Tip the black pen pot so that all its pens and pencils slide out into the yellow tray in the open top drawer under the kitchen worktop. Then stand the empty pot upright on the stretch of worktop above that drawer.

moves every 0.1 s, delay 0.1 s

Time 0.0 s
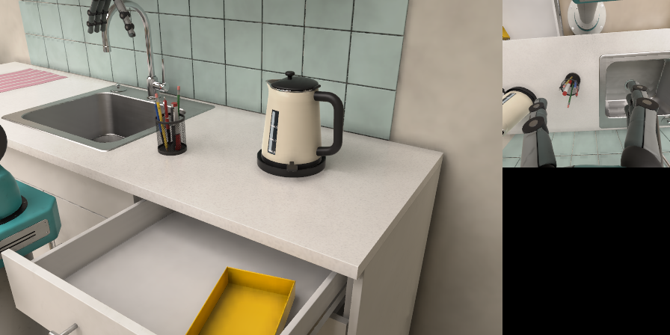C525 R411542541500600500417500556106t500436622i519562623m500562623r481562623

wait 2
R500501501500502500500
R500502502500504500500
R501504504500507500500
R501506505500509500500
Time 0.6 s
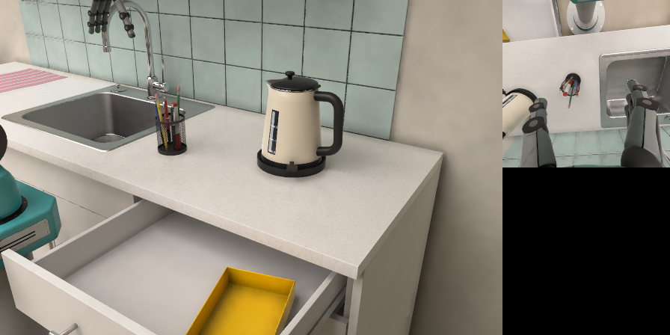C525 R411542542500600500419500559106t500436622i519562623m500562623r481562623

R501507506500512500500
R501508507499515499500
R501510509499517499500
R501512510500520499500
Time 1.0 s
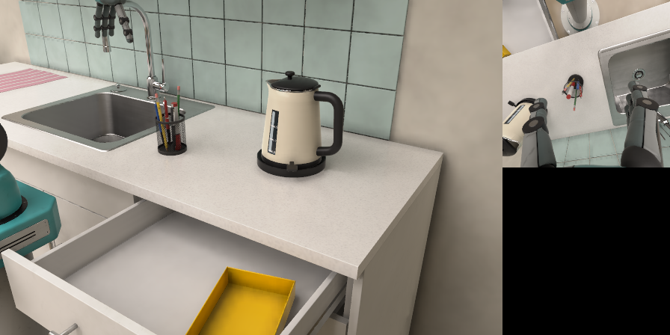C525 R412545544500600499431501572106t500436622i519562623m500562623r481562623

R501514511500522499500
R501515512499524499500
R501515512499527498500
R501517512499529497500
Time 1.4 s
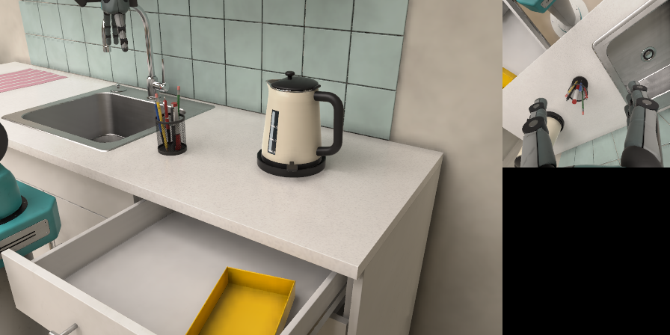C525 R412552550502600498463503593106t500436622i519562623m500562623r481562623

R501519512499530497500
R501520512499532496500
R500520512499534495500
R500521512499535494500
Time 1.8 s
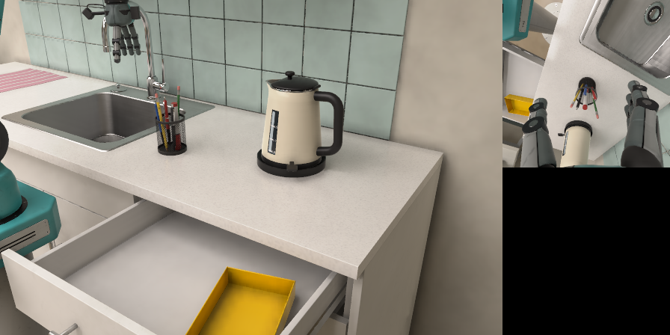C525 R413560555506600494511505599106t500436622i519562623m500562623r481562623

R501522511500536493500
R500523511500538491500
R499522510500537490500
R499522509501538489500
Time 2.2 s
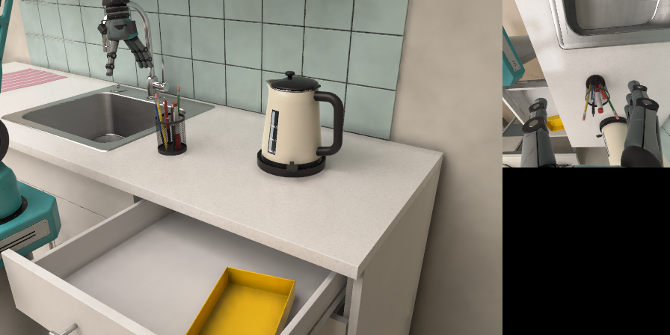C525 R413570560513599489562501578106t500436622i519562623m500562623r481562623

R499522507502539488500
R499522506503538486500
R499521506503538485500
R499520505504537484500
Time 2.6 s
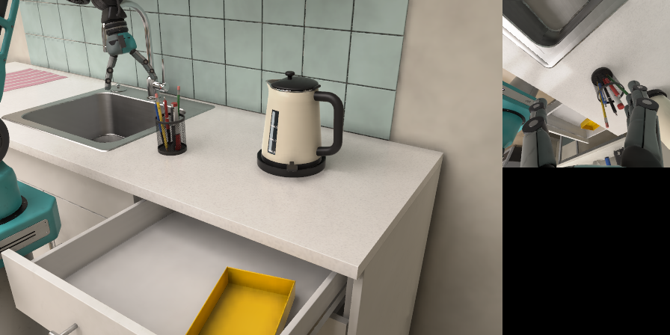C525 R413579562521596483592487538106t500436622i519562623m500562623r481562623

R498518504505536482500
R498517503507535481500
R498515502508533480500
R498514501509532479500
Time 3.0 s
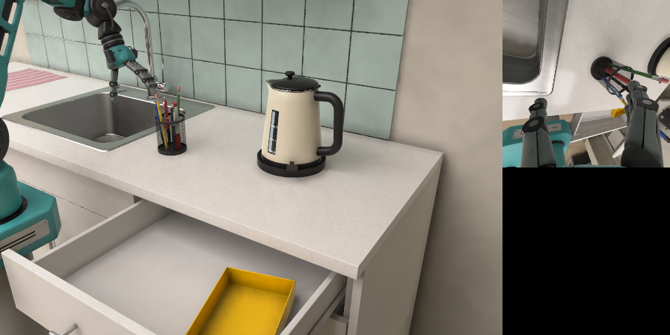C525 R412587564536590474588458477106t500436622i519562623m500562623r481562623

R498513501510531479500
R498510501511528479500
R497508501511526478500
R497507500512525478500
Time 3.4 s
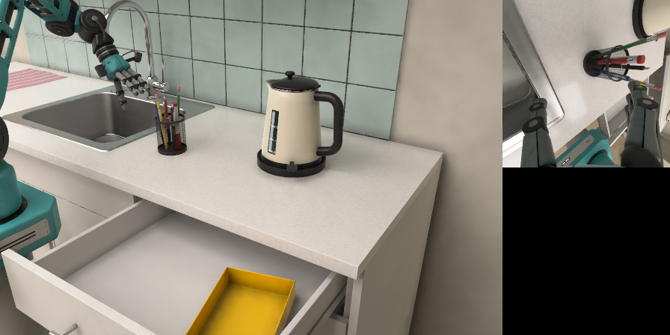C525 R412592564548582469557443440106t500436622i519562623m500562623r481562623

R498506500513522478500
R497504500514520479500
R497502500514518480500
R497501501513515480500
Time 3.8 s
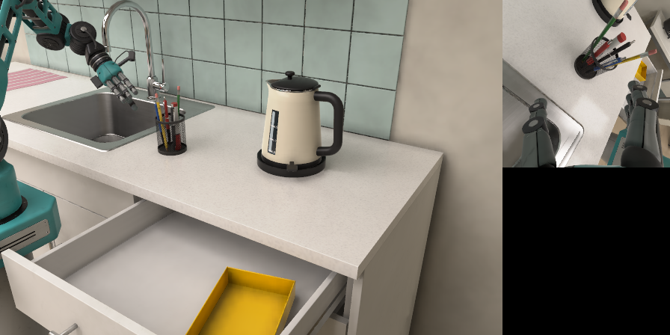C525 R411594564563569464508449414106t500436622i519562623m500562623r481562623

R497501501513513481500
R496500501513512483500
R496499501512510484500
R496499501512508485500
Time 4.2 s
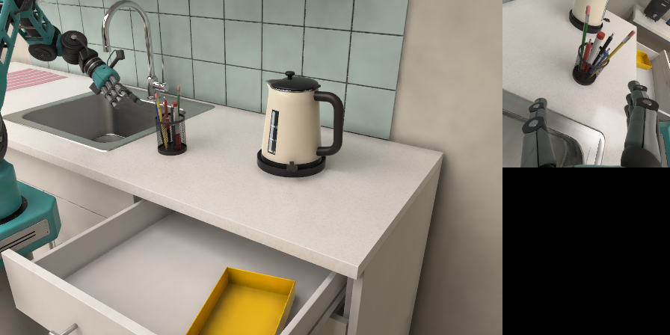C525 R409594565574557464478469407106t500436622i519562623m500562623r481562623

R497499501511507487500
R497498501509506489500
R498498501508505491500
R498498501507503492500
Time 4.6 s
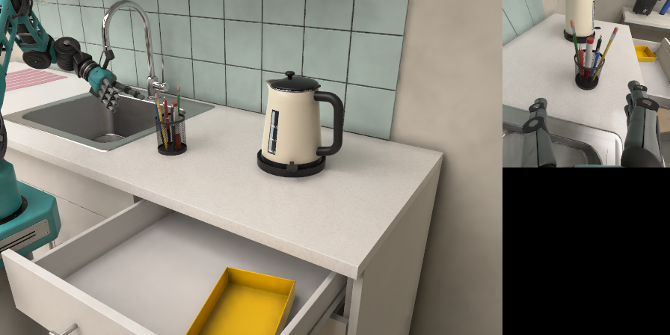C525 R408593565580548464465489407106t500436622i519562623m500562623r481562623

R498499501505502494500
R498499500504502495500
R499500500
R500500500501500499500
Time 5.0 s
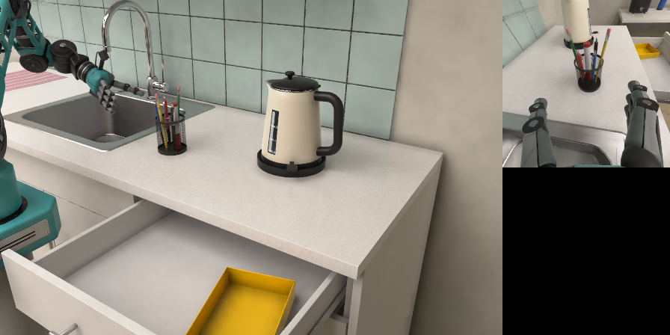C525 R407592565583544465461500408106t500436622i519562623m500562623r481562623

hold
R500500500
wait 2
R501502500
R502503499
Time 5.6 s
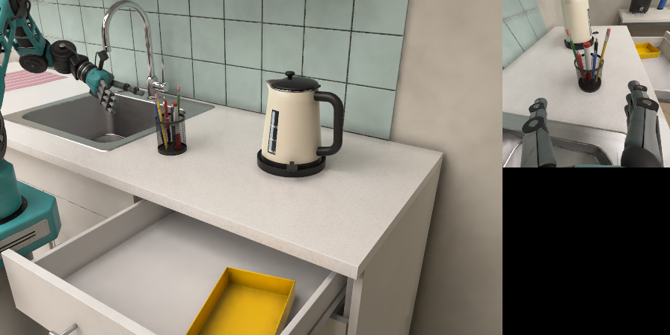C525 R407593565583544465461500408106t500436622i519562623m500562623r481562623

R505505497499501499500
R508508496
R511510495499501498500
R512511493499501497500
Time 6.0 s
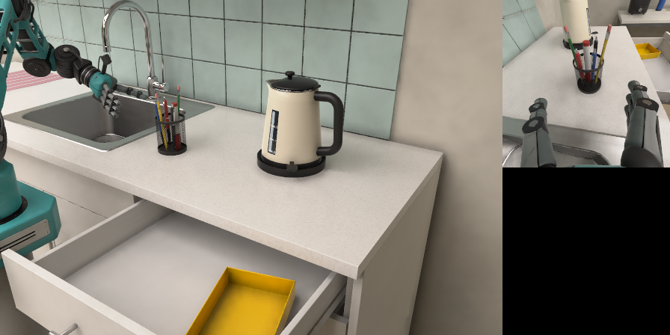C525 R410595564583543464460500408106t500436622i519562623m500562623r481562623

R514513493499501497500
R516514493499501498500
R518514493499501497500
R519514492498502497500
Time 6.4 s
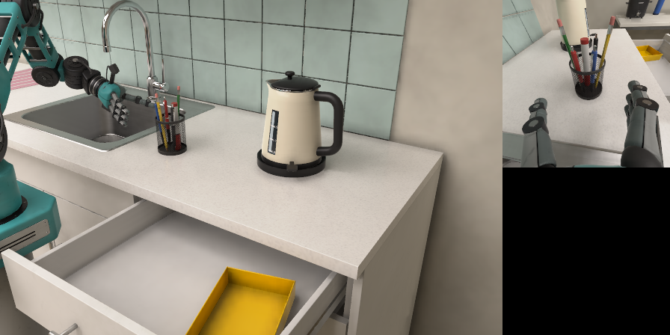C525 R417601561584538462459500409106t500436622i519562623m500562623r481562623

R519514491498502497500
R519513492499501497500
R519512491499501497500
R518511490499502497500
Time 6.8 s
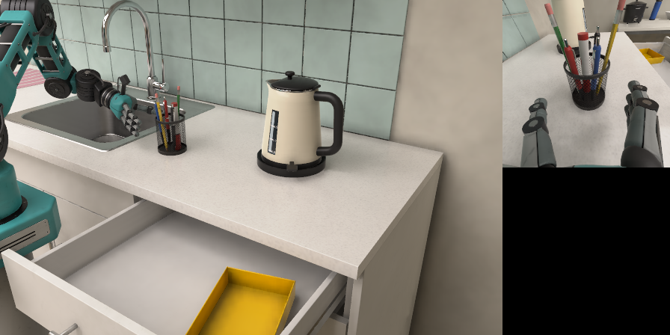C525 R425607557585533459456500410106t500436622i519562623m500562623r481562623

R518511490498502497500
R517510491498501497500
R516509492499501497500
R515507493
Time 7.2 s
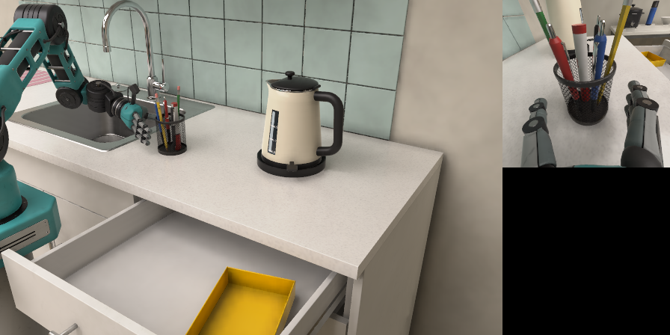C525 R433612553585528456454500411106t500436622i519562623m500562623r481562623

R512505493
R510504494
R507503496
R505502498
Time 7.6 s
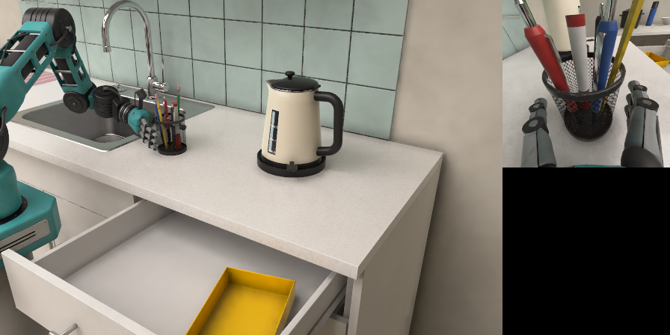C525 R438614551585527456454500411106t500436622i519562623m500562623r481562623

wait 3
Rt500502500i500497500m500497500r500498500
Rt500505500i500495500m500495500r500495500
hold
Rt500504500i500496500m500496500r500496500
Rt500503500i500496500m500496500r500496500
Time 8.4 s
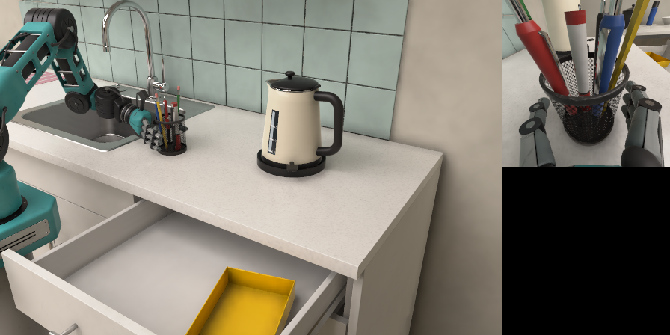C525 R439614550585528456454500411099t500442622i519555624m500555624r481556624

Rt500503500i500496500m500496500r500496500
Rt500503500i500496500m500496500r500496500
Rt500503499i500496499m500496499r500496499
Rt500503499i500496499m500496499r500496499
Rt500503500i500496500m500496500r500496500
Rt500503500i500495500m500495500r500495500
Rt500504500i500494500m500494500r500494500
Rt500504500
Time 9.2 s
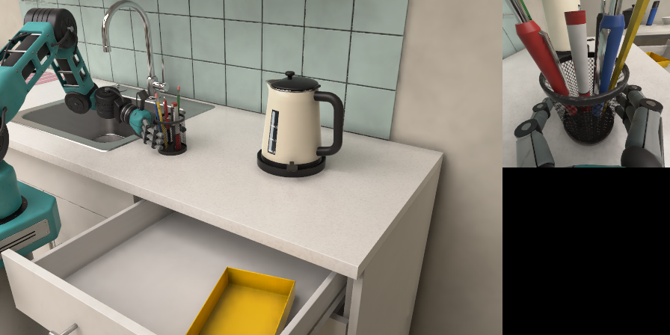C525 R439614550585528456454500411085t500447622i519547623m500547623r481547623

Rt500504500i500495500m500495500r500495500
Rt500504500i500494500m500494500r500494500
Rt500504500r500494500
Rt500499500i500495500m500499500r500499500
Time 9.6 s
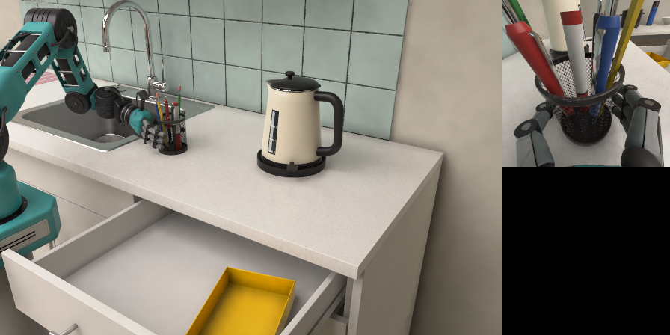C525 R439614550585528456454500411076t500451622i519541623m500541623r481542623

Rt500504500i500499500m500498500r500498500
Rt500515500i500495500m500494500r500494500
Rt500525499i500490500m500489500r500489500
Rt500527499i500487500m500487500r500487500
Rt500527498i500485499m500484499r500484499
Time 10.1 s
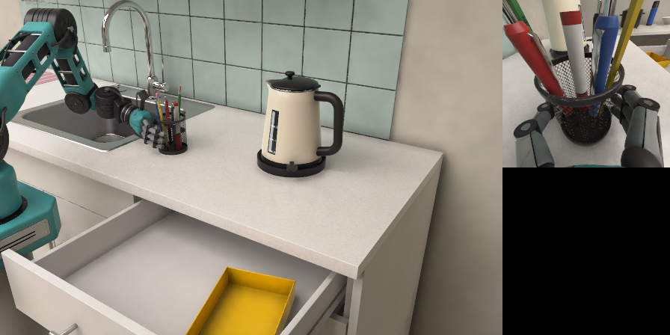C525 R439614550585528456454500411073t500453622i519540623m500541623r481541623

Rt500528498
Ri500485499
hold
R500499500
R501497500
R501493500
R500487500
R500483500500499500500
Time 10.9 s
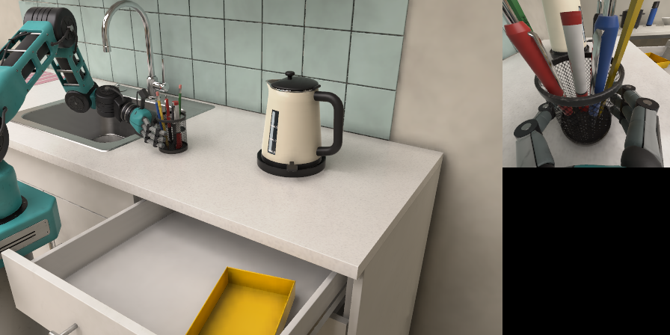C525 R439613550585528456454500411072t500453622i519539623m500540623r481541623

R501483499
R503486495
R508490487499499501500
R513492478498498503500
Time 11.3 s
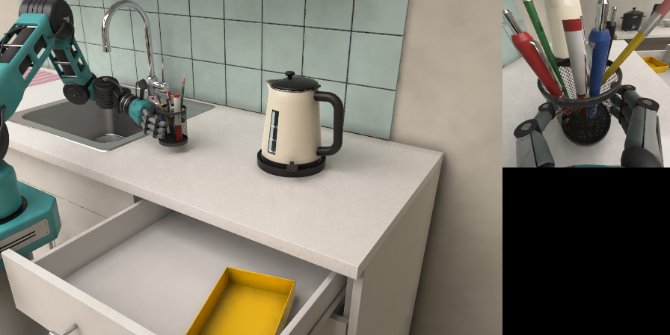C525 R440606549586528457455500411072t500453622i519539623m500540623r481540623

R519493469497498504500
R522492463497497504500
R523491462498497504500
R523490462498497504500
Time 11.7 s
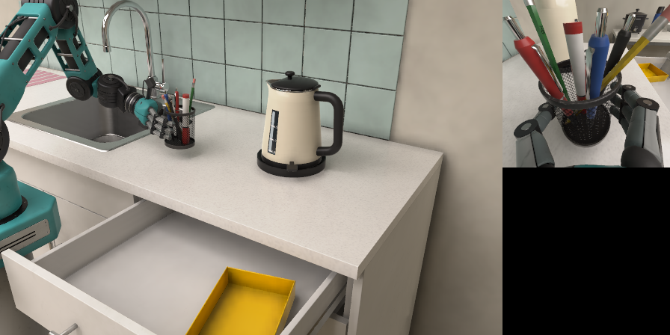C525 R448603537586530459458494409072t500453622i519539623m500540623r481540623

R522490464498497504500
R520491463498497505500
R518493464499497505500
R519493463499497504500
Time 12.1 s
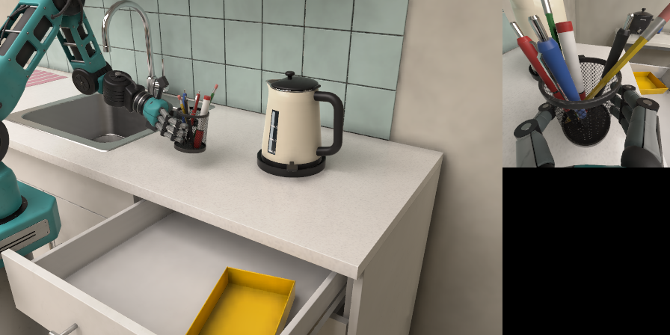C525 R457599522586534461462490408072t500453622i519539623m500540623r481540623

R518493465499497504500
R517494464498497504500
R516495461498496504500
R516496458498496504500
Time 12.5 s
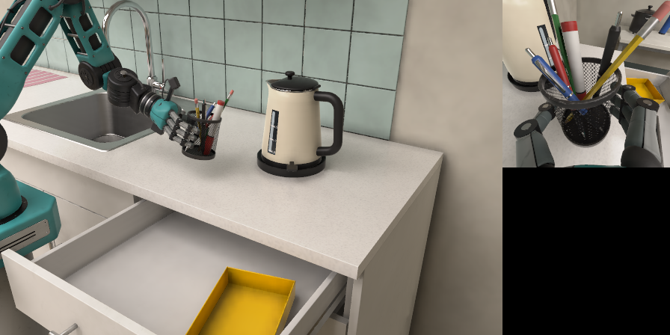C525 R466596504585540465468485406072t500453622i519539623m500540623r481540623

R516498459498496503500
R515500461498497503500
R512501460497497503500
R510499459497496502500
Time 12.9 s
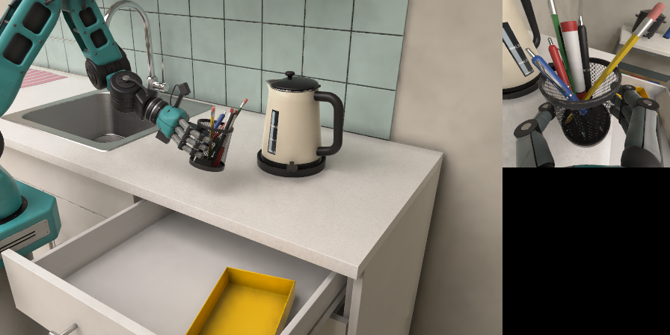C525 R473596486584543468475480405072t500453622i519539623m500540623r481540623

R509498459497496502500
R508499459496497502500
R508501459496497502500
R508504460495497502500
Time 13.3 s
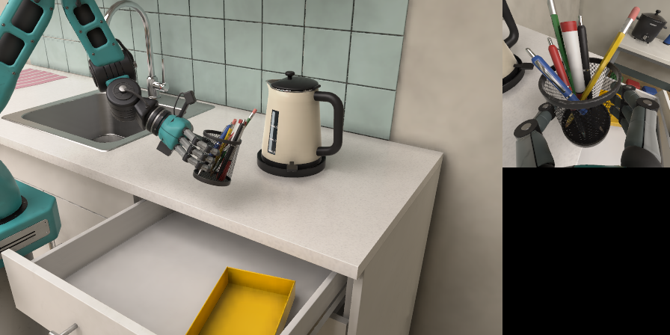C525 R477595468585544470481474405072t500453622i519539623m500540623r481540623

R508504459495498502500
R508505461495498502500
R507507461495497502500
R506510461494497502500
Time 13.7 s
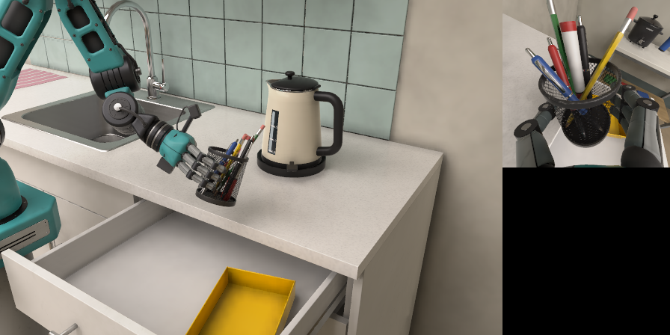C525 R481597450584545470485466407072t500453622i519539623m500539623r481540623

R506512462494498501500
R507514463494498501500
R506517463495498502500
R506519463495498502500
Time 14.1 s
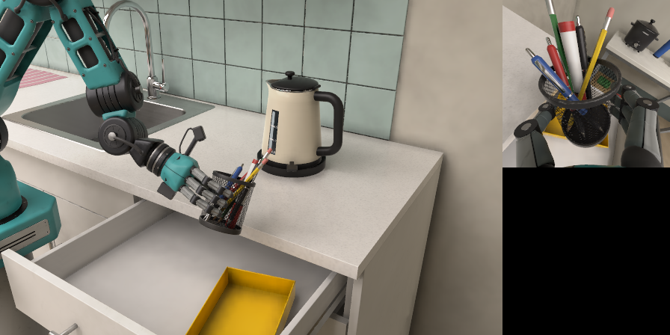C525 R484603433584544469489458410072t500453622i519539623m500539623r481540623

R507521464494497502500
R506522467495497501500
R504523468495498501500
R502523471496498501500
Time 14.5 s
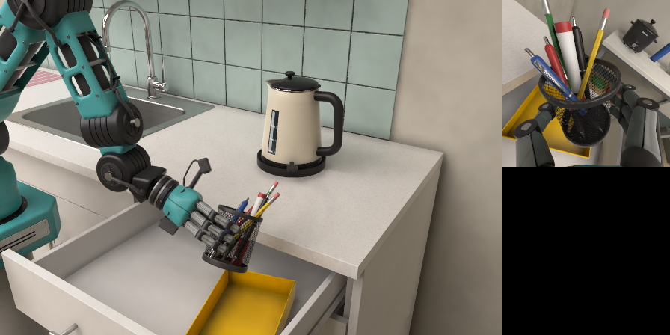C525 R487612417584543469493450413072t500453622i519539623m500539623r481540623

R502522474496498501500
R501520478497498500500
R500517481497498500500
R499513485
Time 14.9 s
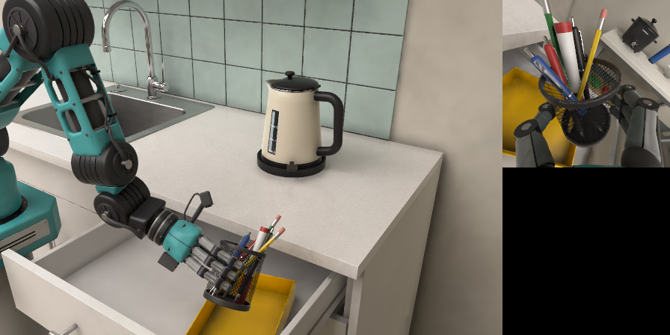C525 R488622406585543468496445417072t500453622i519539623m500539623r481540623

R499511488498499500500
R499508492
R499505495499499500500
R499503497
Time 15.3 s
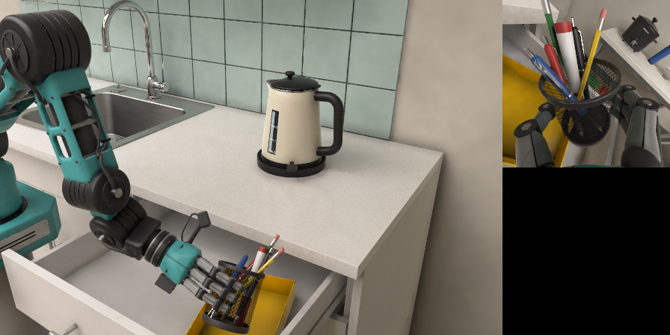C525 R488627400585542468498442418072t500453622i519539623m500539623r481540623

hold
hold
R500500500500499501500
R500500500499499501500
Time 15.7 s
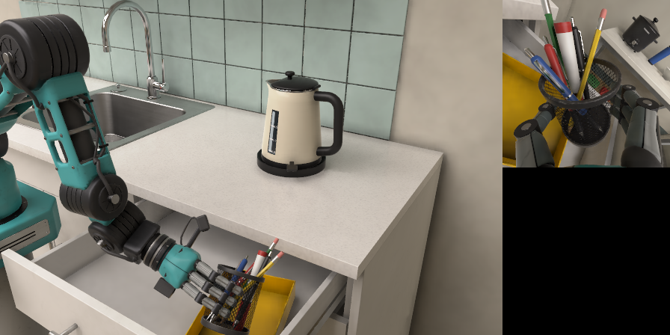C525 R488628399585542469498442419072t500453622i519539623m500539623r481540623

R500500499497498502500
R500500499496497504500
R500500499495496505500
R500501500494495506500
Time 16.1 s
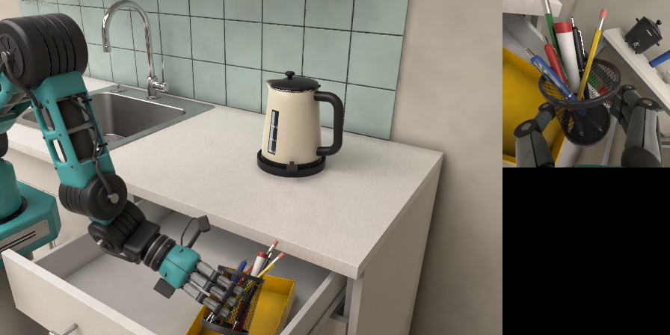C525 R488628399585544470503439421072t500453622i519539623m500539623r481540623

R500502500493494507500
R501501500493494507500
R500501501492494507500
R500501502492494507500
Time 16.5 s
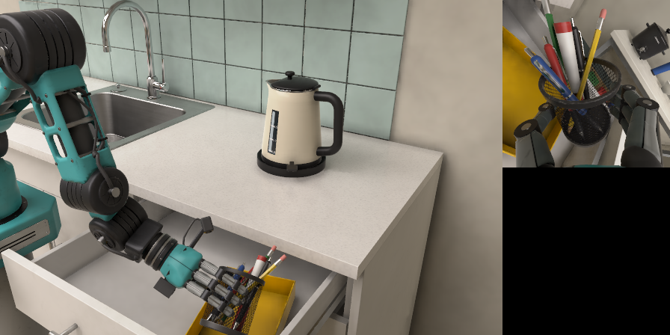C525 R488629399583549472516432428072t500453622i519539623m500539623r481540623

R501501502492494507500
R501501501492495507500
R501501501492495507500
R501502502492495507500
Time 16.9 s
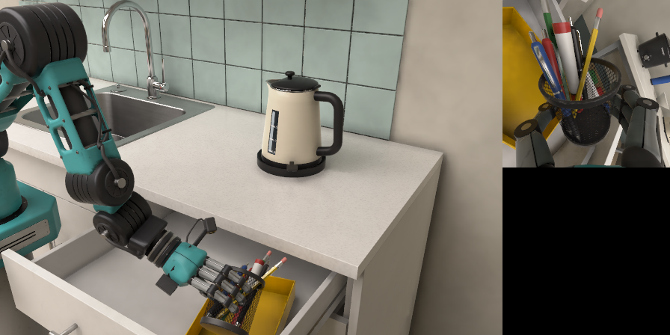C525 R488629400579554473529426439072t500453622i519539623m500539623r481540623

R501502502492495507500
R501502502492495506500
R501502502491495506500
R502501503491495506500
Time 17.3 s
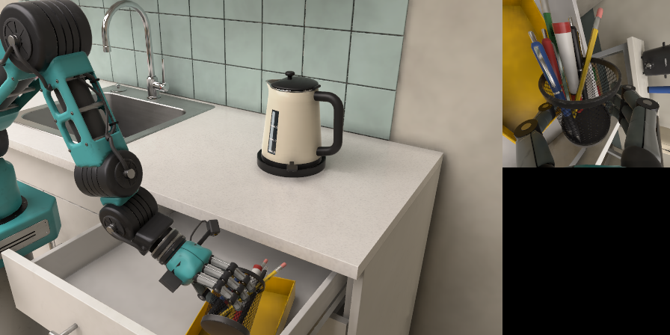C525 R488631400576559472542423452072t500453622i519539623m500539623r481540623

R502501503492495506500
R502502503492495507500
R502503504491495507500
R502503504491495506500
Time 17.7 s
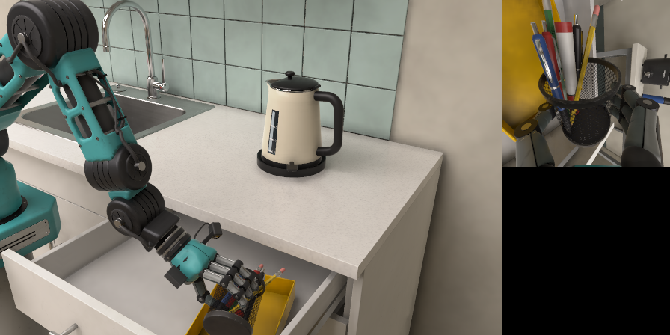C525 R489632402572562470553422466072t500453622i519539623m500539623r481540623

R502504505492496506500
R502503504492496506500
R502503504491496505500
R502502504491496504500
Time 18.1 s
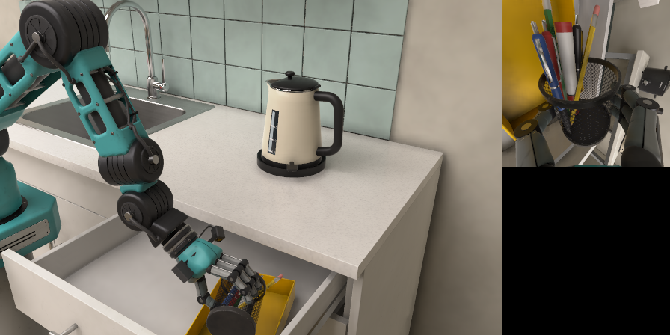C525 R490633404569564466562424480072t500453622i519539623m500539623r481540623

R503501505492496504500
R503500504493497504500
R502500505493498503500
R501500505492498502500
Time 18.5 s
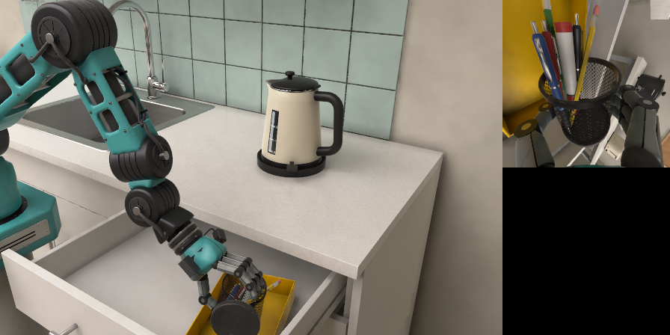C525 R491634405567564462567426493072t500453622i519539623m500539623r481540623

R501501505492497502500
R501500504493497503500
R501500505493498502500
R501500504493498502500
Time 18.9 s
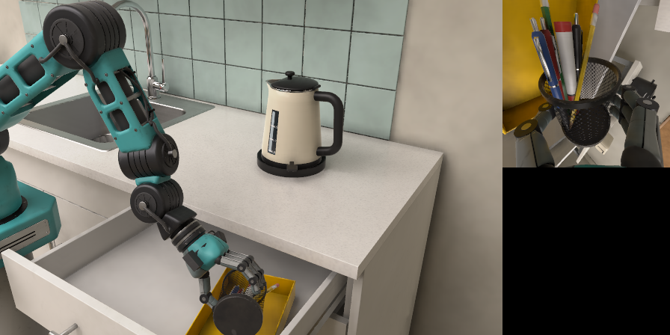C525 R492634407566562458569428503072t500453622i519539623m500539623r481540623

R501500505493498502500
R500499505493498502500
R500500505493498502500
R500500504493499502500
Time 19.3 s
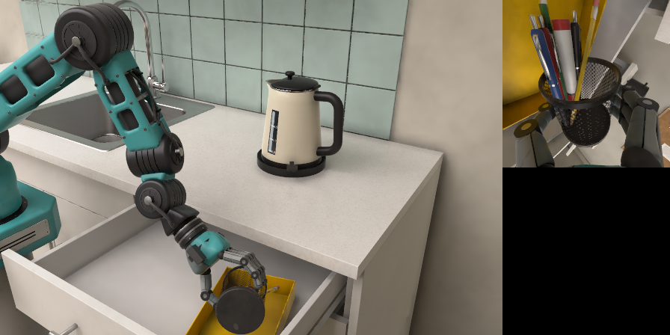C525 R492634409566559453571432514072t500453622i519539623m500539623r481540623

R501500505493499501500
R501500505493499501500
R502500505494499502500
R502499505494499501500
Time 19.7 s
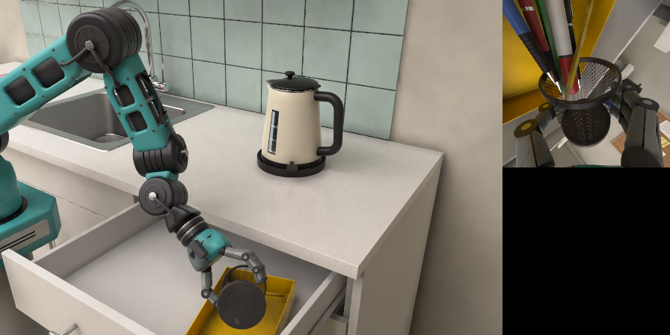C525 R492634411566555449573435523072t500453622i519539623m500539623r481540623

R501499505494499501500
R501499505494499501500
R501499504495499501500
R501500503496499501500
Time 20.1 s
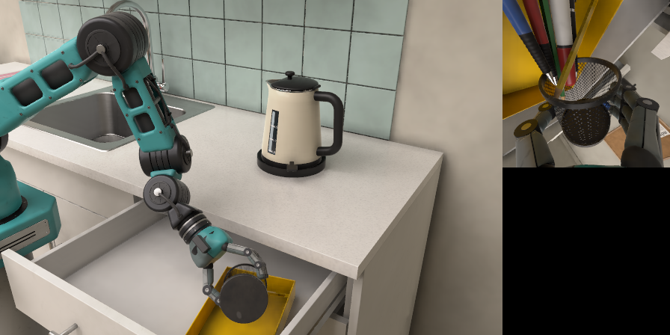C525 R493634413565552445573439530072t500453622i519539623m500539623r481540623

hold
R500500501499500500500
R500500500
hold
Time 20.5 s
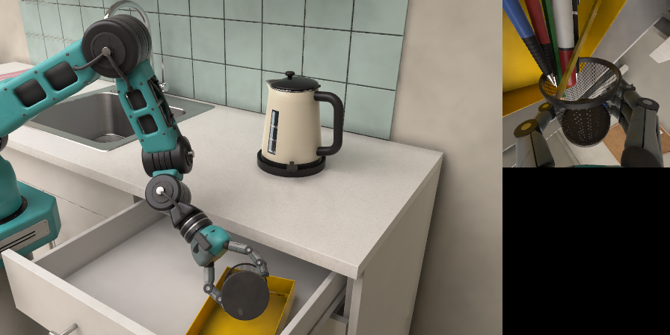C525 R493634414565550444574441533072t500453622i519539623m500539623r481540623

hold
hold
R500499500499500500500
hold
R500499501498500500500
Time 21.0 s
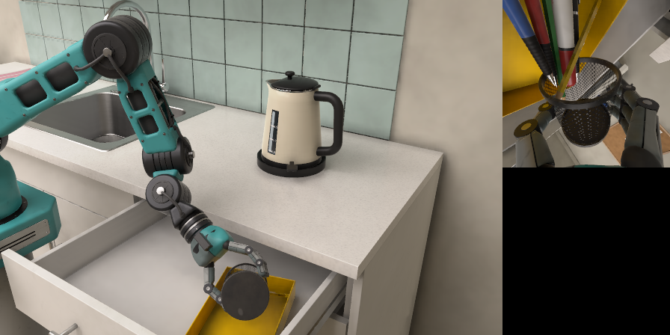C525 R493634414565550443574441533072t500453622i519539623m500539623r481540623

R499499501497499501500
R499499501496499501500
R500499500495500501500
R500499500495500501500
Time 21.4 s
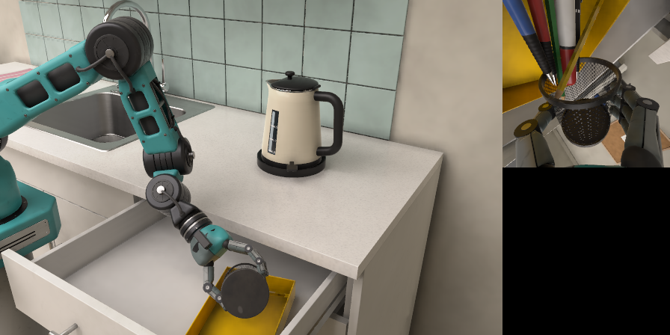C525 R493633414566548442574443536072t500453622i519539623m500539623r481540623

R500499499495499501500
R500499499495499500500
R501499498495500500500
R501499498496500501500
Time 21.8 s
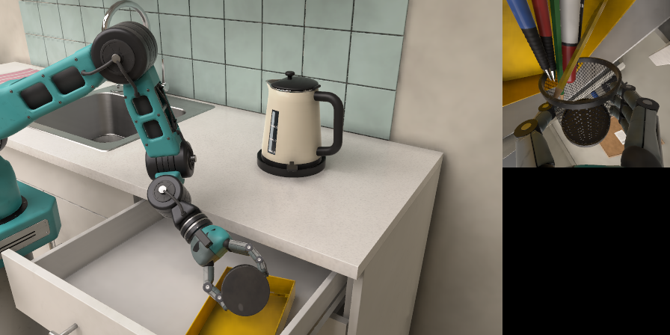C525 R493633414566544439574447541072t500453622i519539623m500539623r481540623

R500499497496500501500
R499499496496500501500
R499499495496499501500
R499498495497499500500
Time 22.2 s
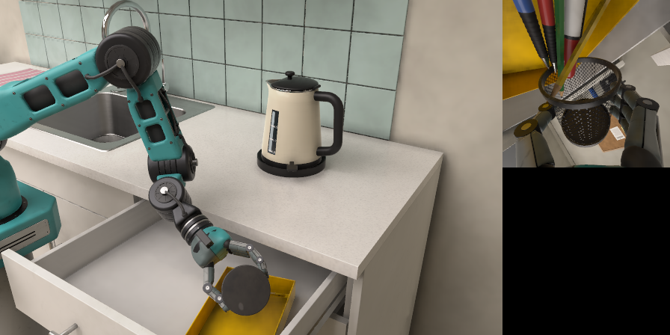C525 R493633412565541436575451544072t500453622i519539623m500539623r481540623

R499498495497500500500
R499498494496500500500
R499498494496500500500
R499499493497500501500
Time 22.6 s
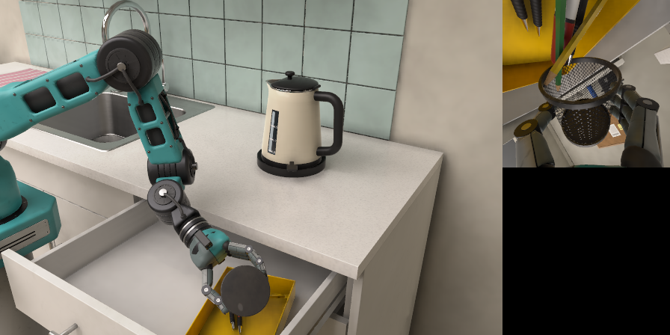C525 R493632410566538435574453548072t500453622i519539623m500539623r481540623

R499499494497500501500
R499499495497499500500
R499499495497499500500
R499499495498499500500
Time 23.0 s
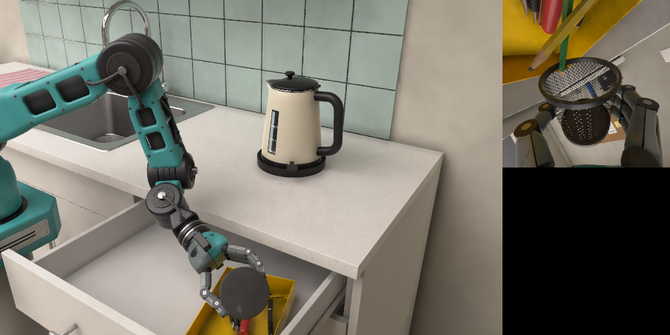C525 R492631407566535433575456550072t500453622i519539623m500539623r481540623

R499498495498499500500
R499498495497499500500
R499499495497500500500
R499499495498500500500
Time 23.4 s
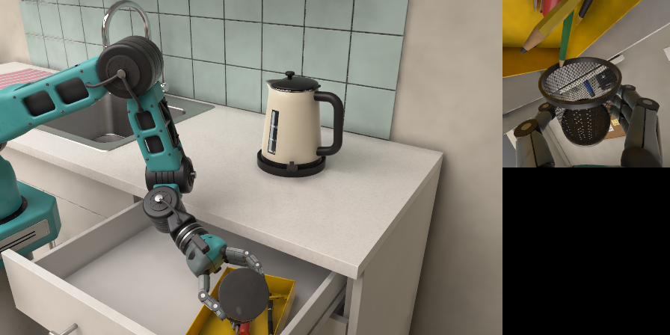C525 R492631405567533433574458553072t500453622i519539623m500539623r481540623

R498498495498499500500
R498497495498499500500
R499497496498500500500
R499496496498500500500
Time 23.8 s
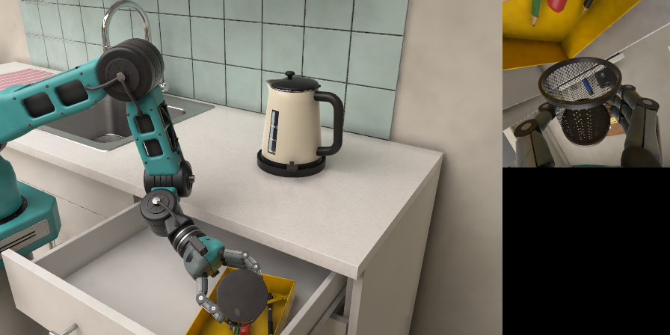C525 R491630403567531433573460555072t500453622i519539623m500539623r481540623

R499496497498500500500
R499496497
R499497498499500500500
hold
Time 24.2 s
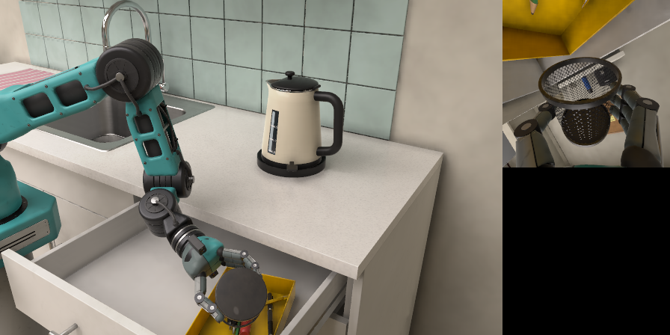C525 R491628401567529432573461556072t500453622i519539623m500539623r481540623

R500499499
hold
hold
hold
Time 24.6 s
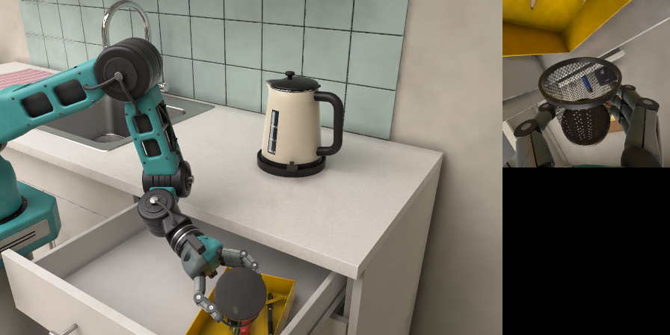C525 R491628401567529432573462556072t500453622i519539623m500539623r481540623

R501498501
R501497501501500499500
R501495501503500498500
R502493502505501496500
R503490503507501495500
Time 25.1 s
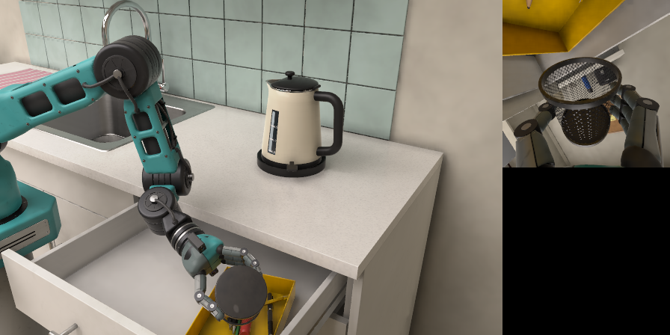C525 R491626401567529432573459555072t500453622i519539623m500539623r481540623

R503489504508501494500
R504487505510502492500
R504487506512502491500
R504487506514502490500
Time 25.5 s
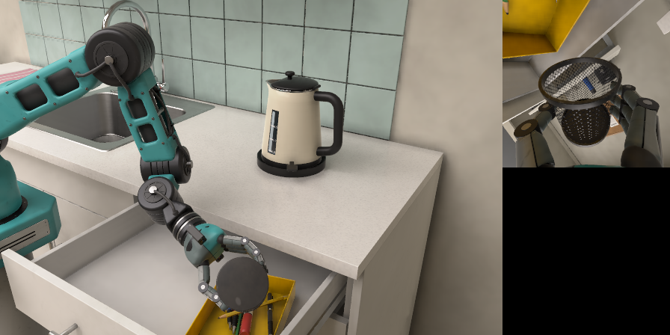C525 R493622403569531434569446547072t500453622i519539623m500539623r481540623

R504487507515502489500
R504487508515502489500
R504486508516502489500
R503487508516502489500
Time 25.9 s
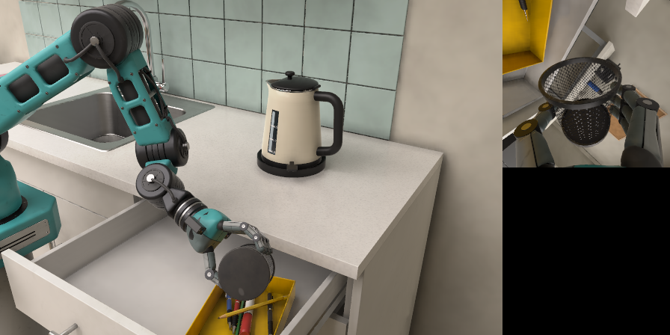C525 R495616406572533439560426531072t500453622i519539623m500539623r481540623

R503488508516502489500
R504489509516502489500
R505489510516502490500
R505489510516502490500
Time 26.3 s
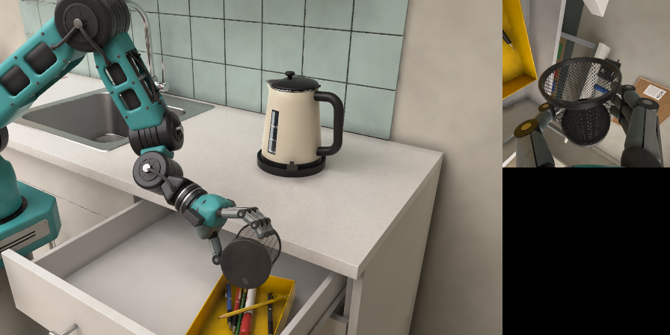C525 R496611409575535444549413512072t500453622i519539623m500539623r481540623

R504489511516502490500
R503489512516502490500
R503490512516502491500
R504490512516502491500
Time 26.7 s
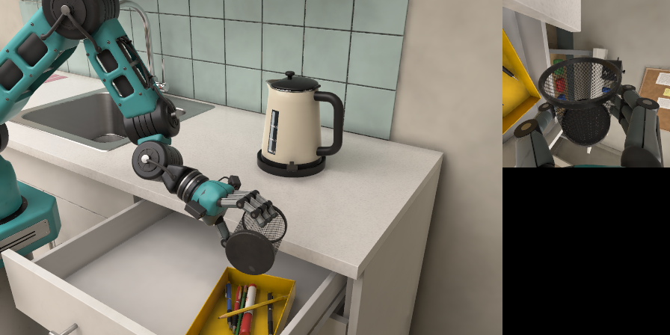C525 R498606414579536451535407488072t500453622i519539623m500539623r481540623

R504490512516501491500
R503490514517501491500
R503490514517501491500
R504491516517501491500
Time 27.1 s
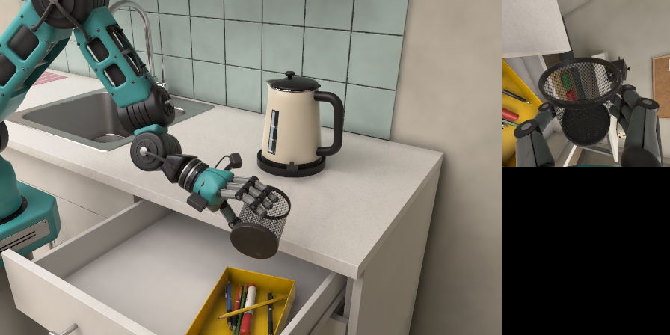C525 R500602421583536458520410461072t500453622i519539623m500539623r481540623

R504493516517501492500t500529498
R504493517516501492500
R504493517516501493500
R504493518517501493500
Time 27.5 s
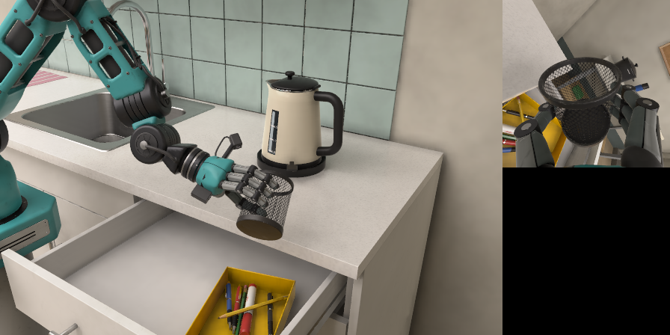C525 R502598428587535466508421439072t500453622i519539623m500539623r481540623

R505492518517500493500
R504492520517500493500
R503493519517500494500
R503495520517500494500
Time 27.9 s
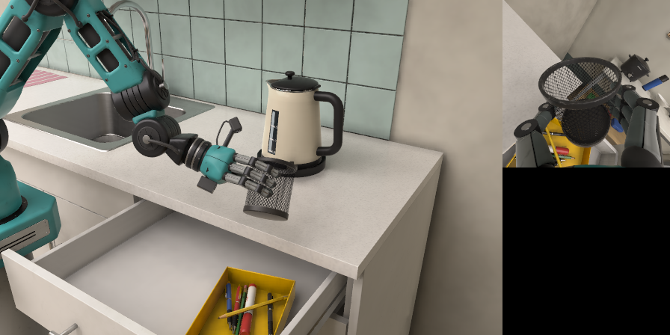C525 R503595436591533474499440420072t500453622i519539623m500539623r481540623

R503496521517500494500
R503498524517499495500
R504500524516499496500
R504503524516499496500
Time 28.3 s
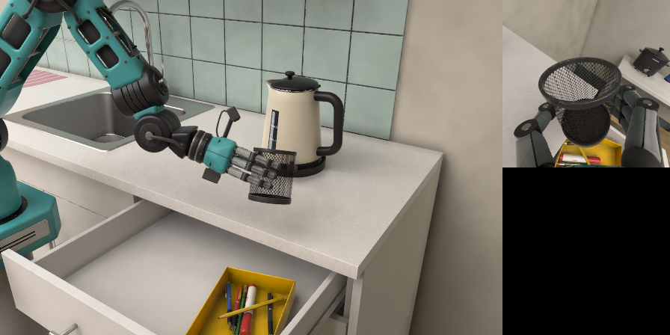C525 R505593446593531483496463407072t500453622i519539623m500539623r481540623

R504506525516498496500
R504510525514498497500
R504512524512498498500
R504515521510499498500
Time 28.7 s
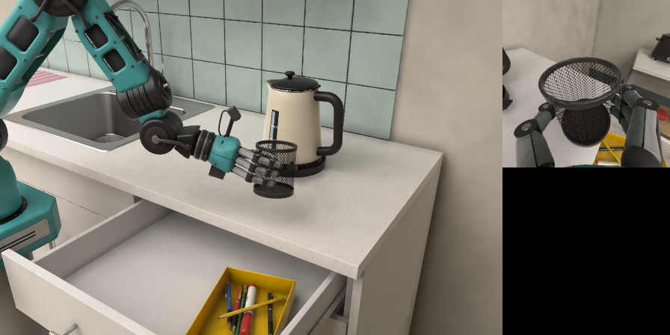C525 R507596457595529492496486401072t500453622i519539623m500539623r481540623

R503518517508499498500
R501519513505499499500
R500517507503499500500
R499515505
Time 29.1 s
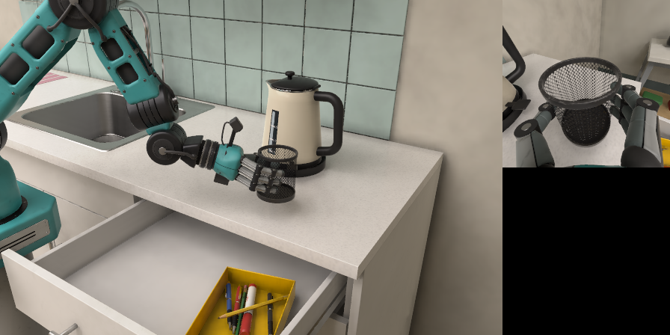C525 R508603465596528497498498400072t500453622i519539623m500539623r481540623

R499513503
R500509502
R500507501501500500500
hold
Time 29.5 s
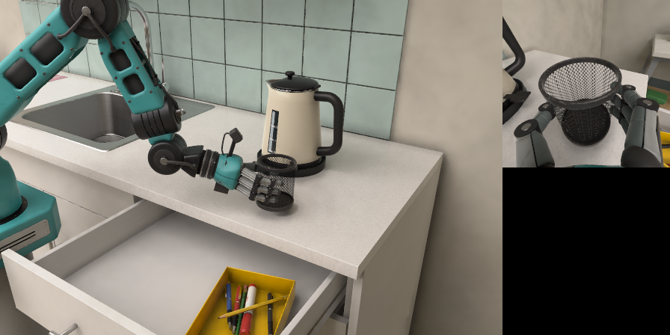C525 R508609466596528498498499400072t500453622i519539623m500540623r481540623

hold
R500500500
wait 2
R500501500
R500503500
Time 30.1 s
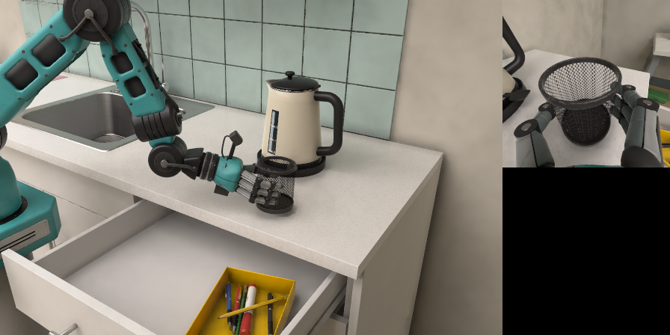C525 R508610467596528498498500400072t500453622i519539623m500539623r481540623

R500505500
R500505499
R500505499
R500504500
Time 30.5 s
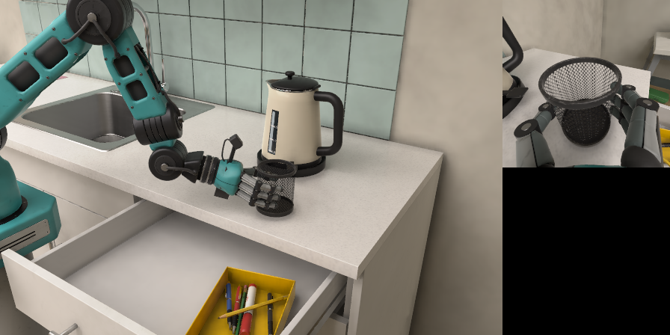C525 R508612466596528498498500400072t500453622i519539623m500540623r481540623

hold
R500501500
hold
R500501500500500500500
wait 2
Rt500515500i500493499m500493499r500493500
Rt500499500i500500501m500500501r500500501
Ri500501500m500501500r500501500
hold
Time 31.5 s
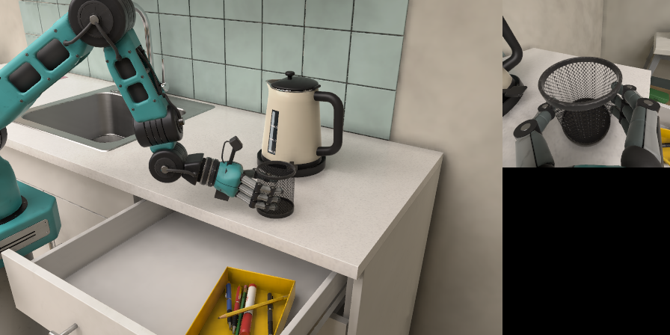C525 R508613466596528498498500400075t500451621i519541623m500541623r481541623

Rt500499500i500501500m500501500r500501500
Rr500501500
Rt500496500i500505500m500505500r500505500
Rt500494500i500508500m500508500r500508500
Rt500493500i500511500m500511500r500510500
Rt500492500i500512500m500511500r500511500
Rt500492500i500511500m500511500r500511500
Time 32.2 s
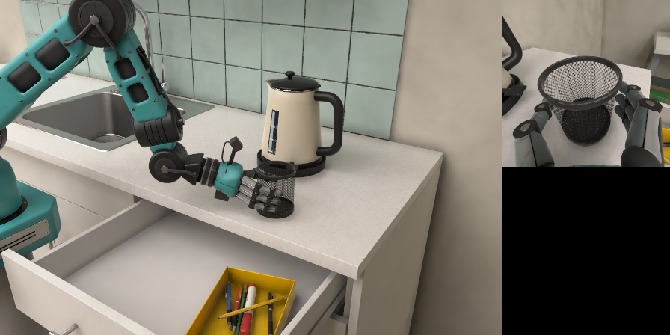C525 R508613466596528498498500400089t500446621i519549623m500549623r481549623

Rt500493501i500510500m500508500r500510500
Rt500495500m500507500
Rt500497500i500503500r500503500
hold
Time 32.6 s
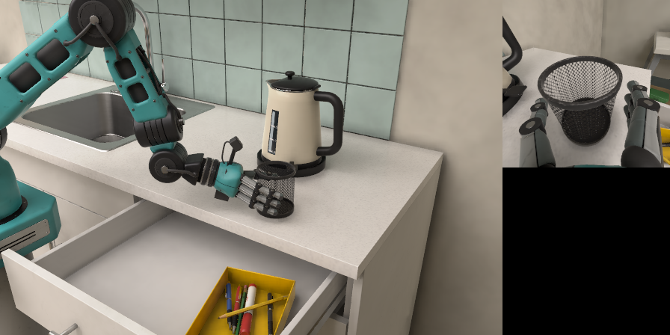C525 R508613466596528498498500400106t500437622i519562623m500561623r481562623

hold
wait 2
R497499500
R493498500
R488494501
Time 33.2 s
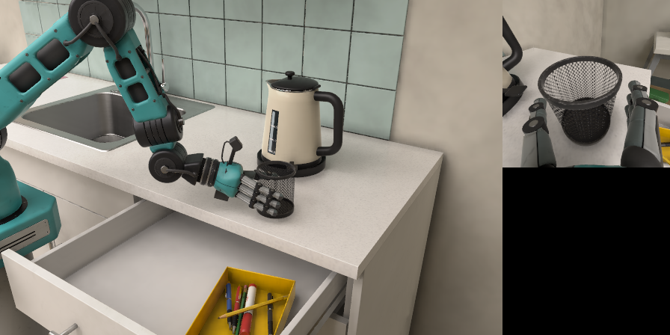C525 R507613466596528498498500400106t500436622i519563623m500563623r481563623

R483490502500500501500
R479486502500500502500
R477483502500500502500
R478481502500500503500
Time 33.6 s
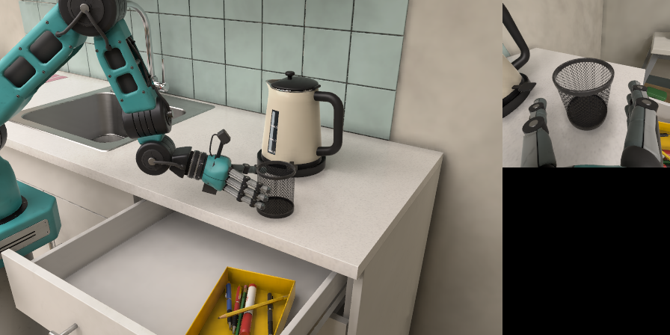C525 R500608467596529498498500400106t500436622i519563623m500563623r481563623

R480478502500500505500
R481476501500500506500
R482476500500500506500
R484475499500500506500
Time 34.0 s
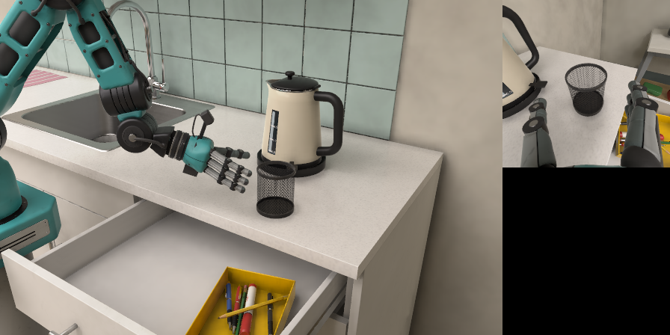C525 R491599468594535498498500400106t500436622i519563623m500563623r481563623

R486475498500500506500
R488473498500500506500
R490472499500500506500
R492475500500500506500
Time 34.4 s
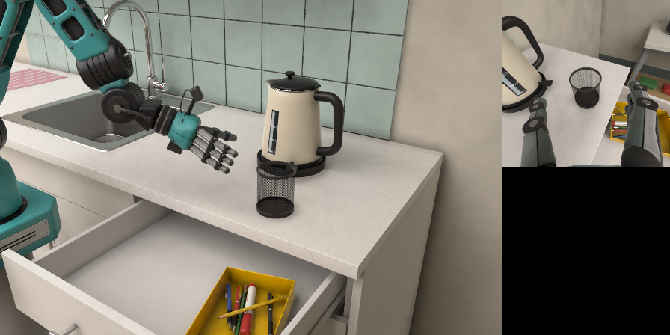C525 R484588467590543498498500400106t500436622i519563623m500563623r481563623

R494479501500500505500
R497486501
R500492501500500501500
R500495501500500501500
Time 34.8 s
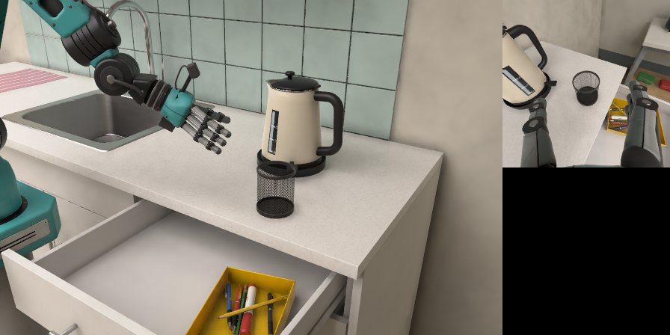C525 R481579467587549498498500400106t500436622i519563623m500563623r481563623

hold
hold
hold
hold
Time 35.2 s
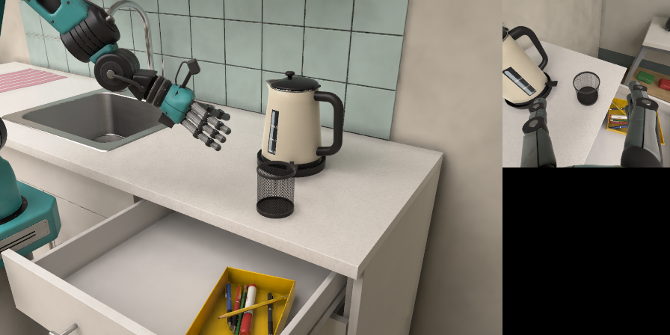C525 R481578467587550498498500400106t500436622i519563623m500563623r481563623

hold
hold
hold
hold
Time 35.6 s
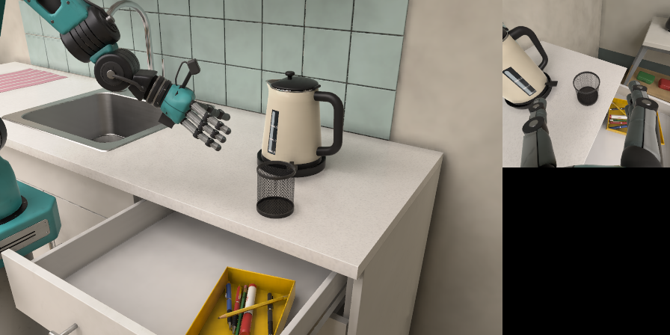C525 R481578467587550498498500400106t500436622i519563623m500563623r481563623

hold
hold
hold
hold
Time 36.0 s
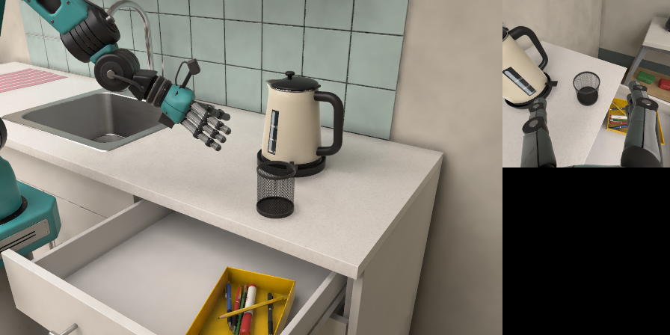C525 R481578467587550498498500400106t500436622i519563623m500563623r481563623

done
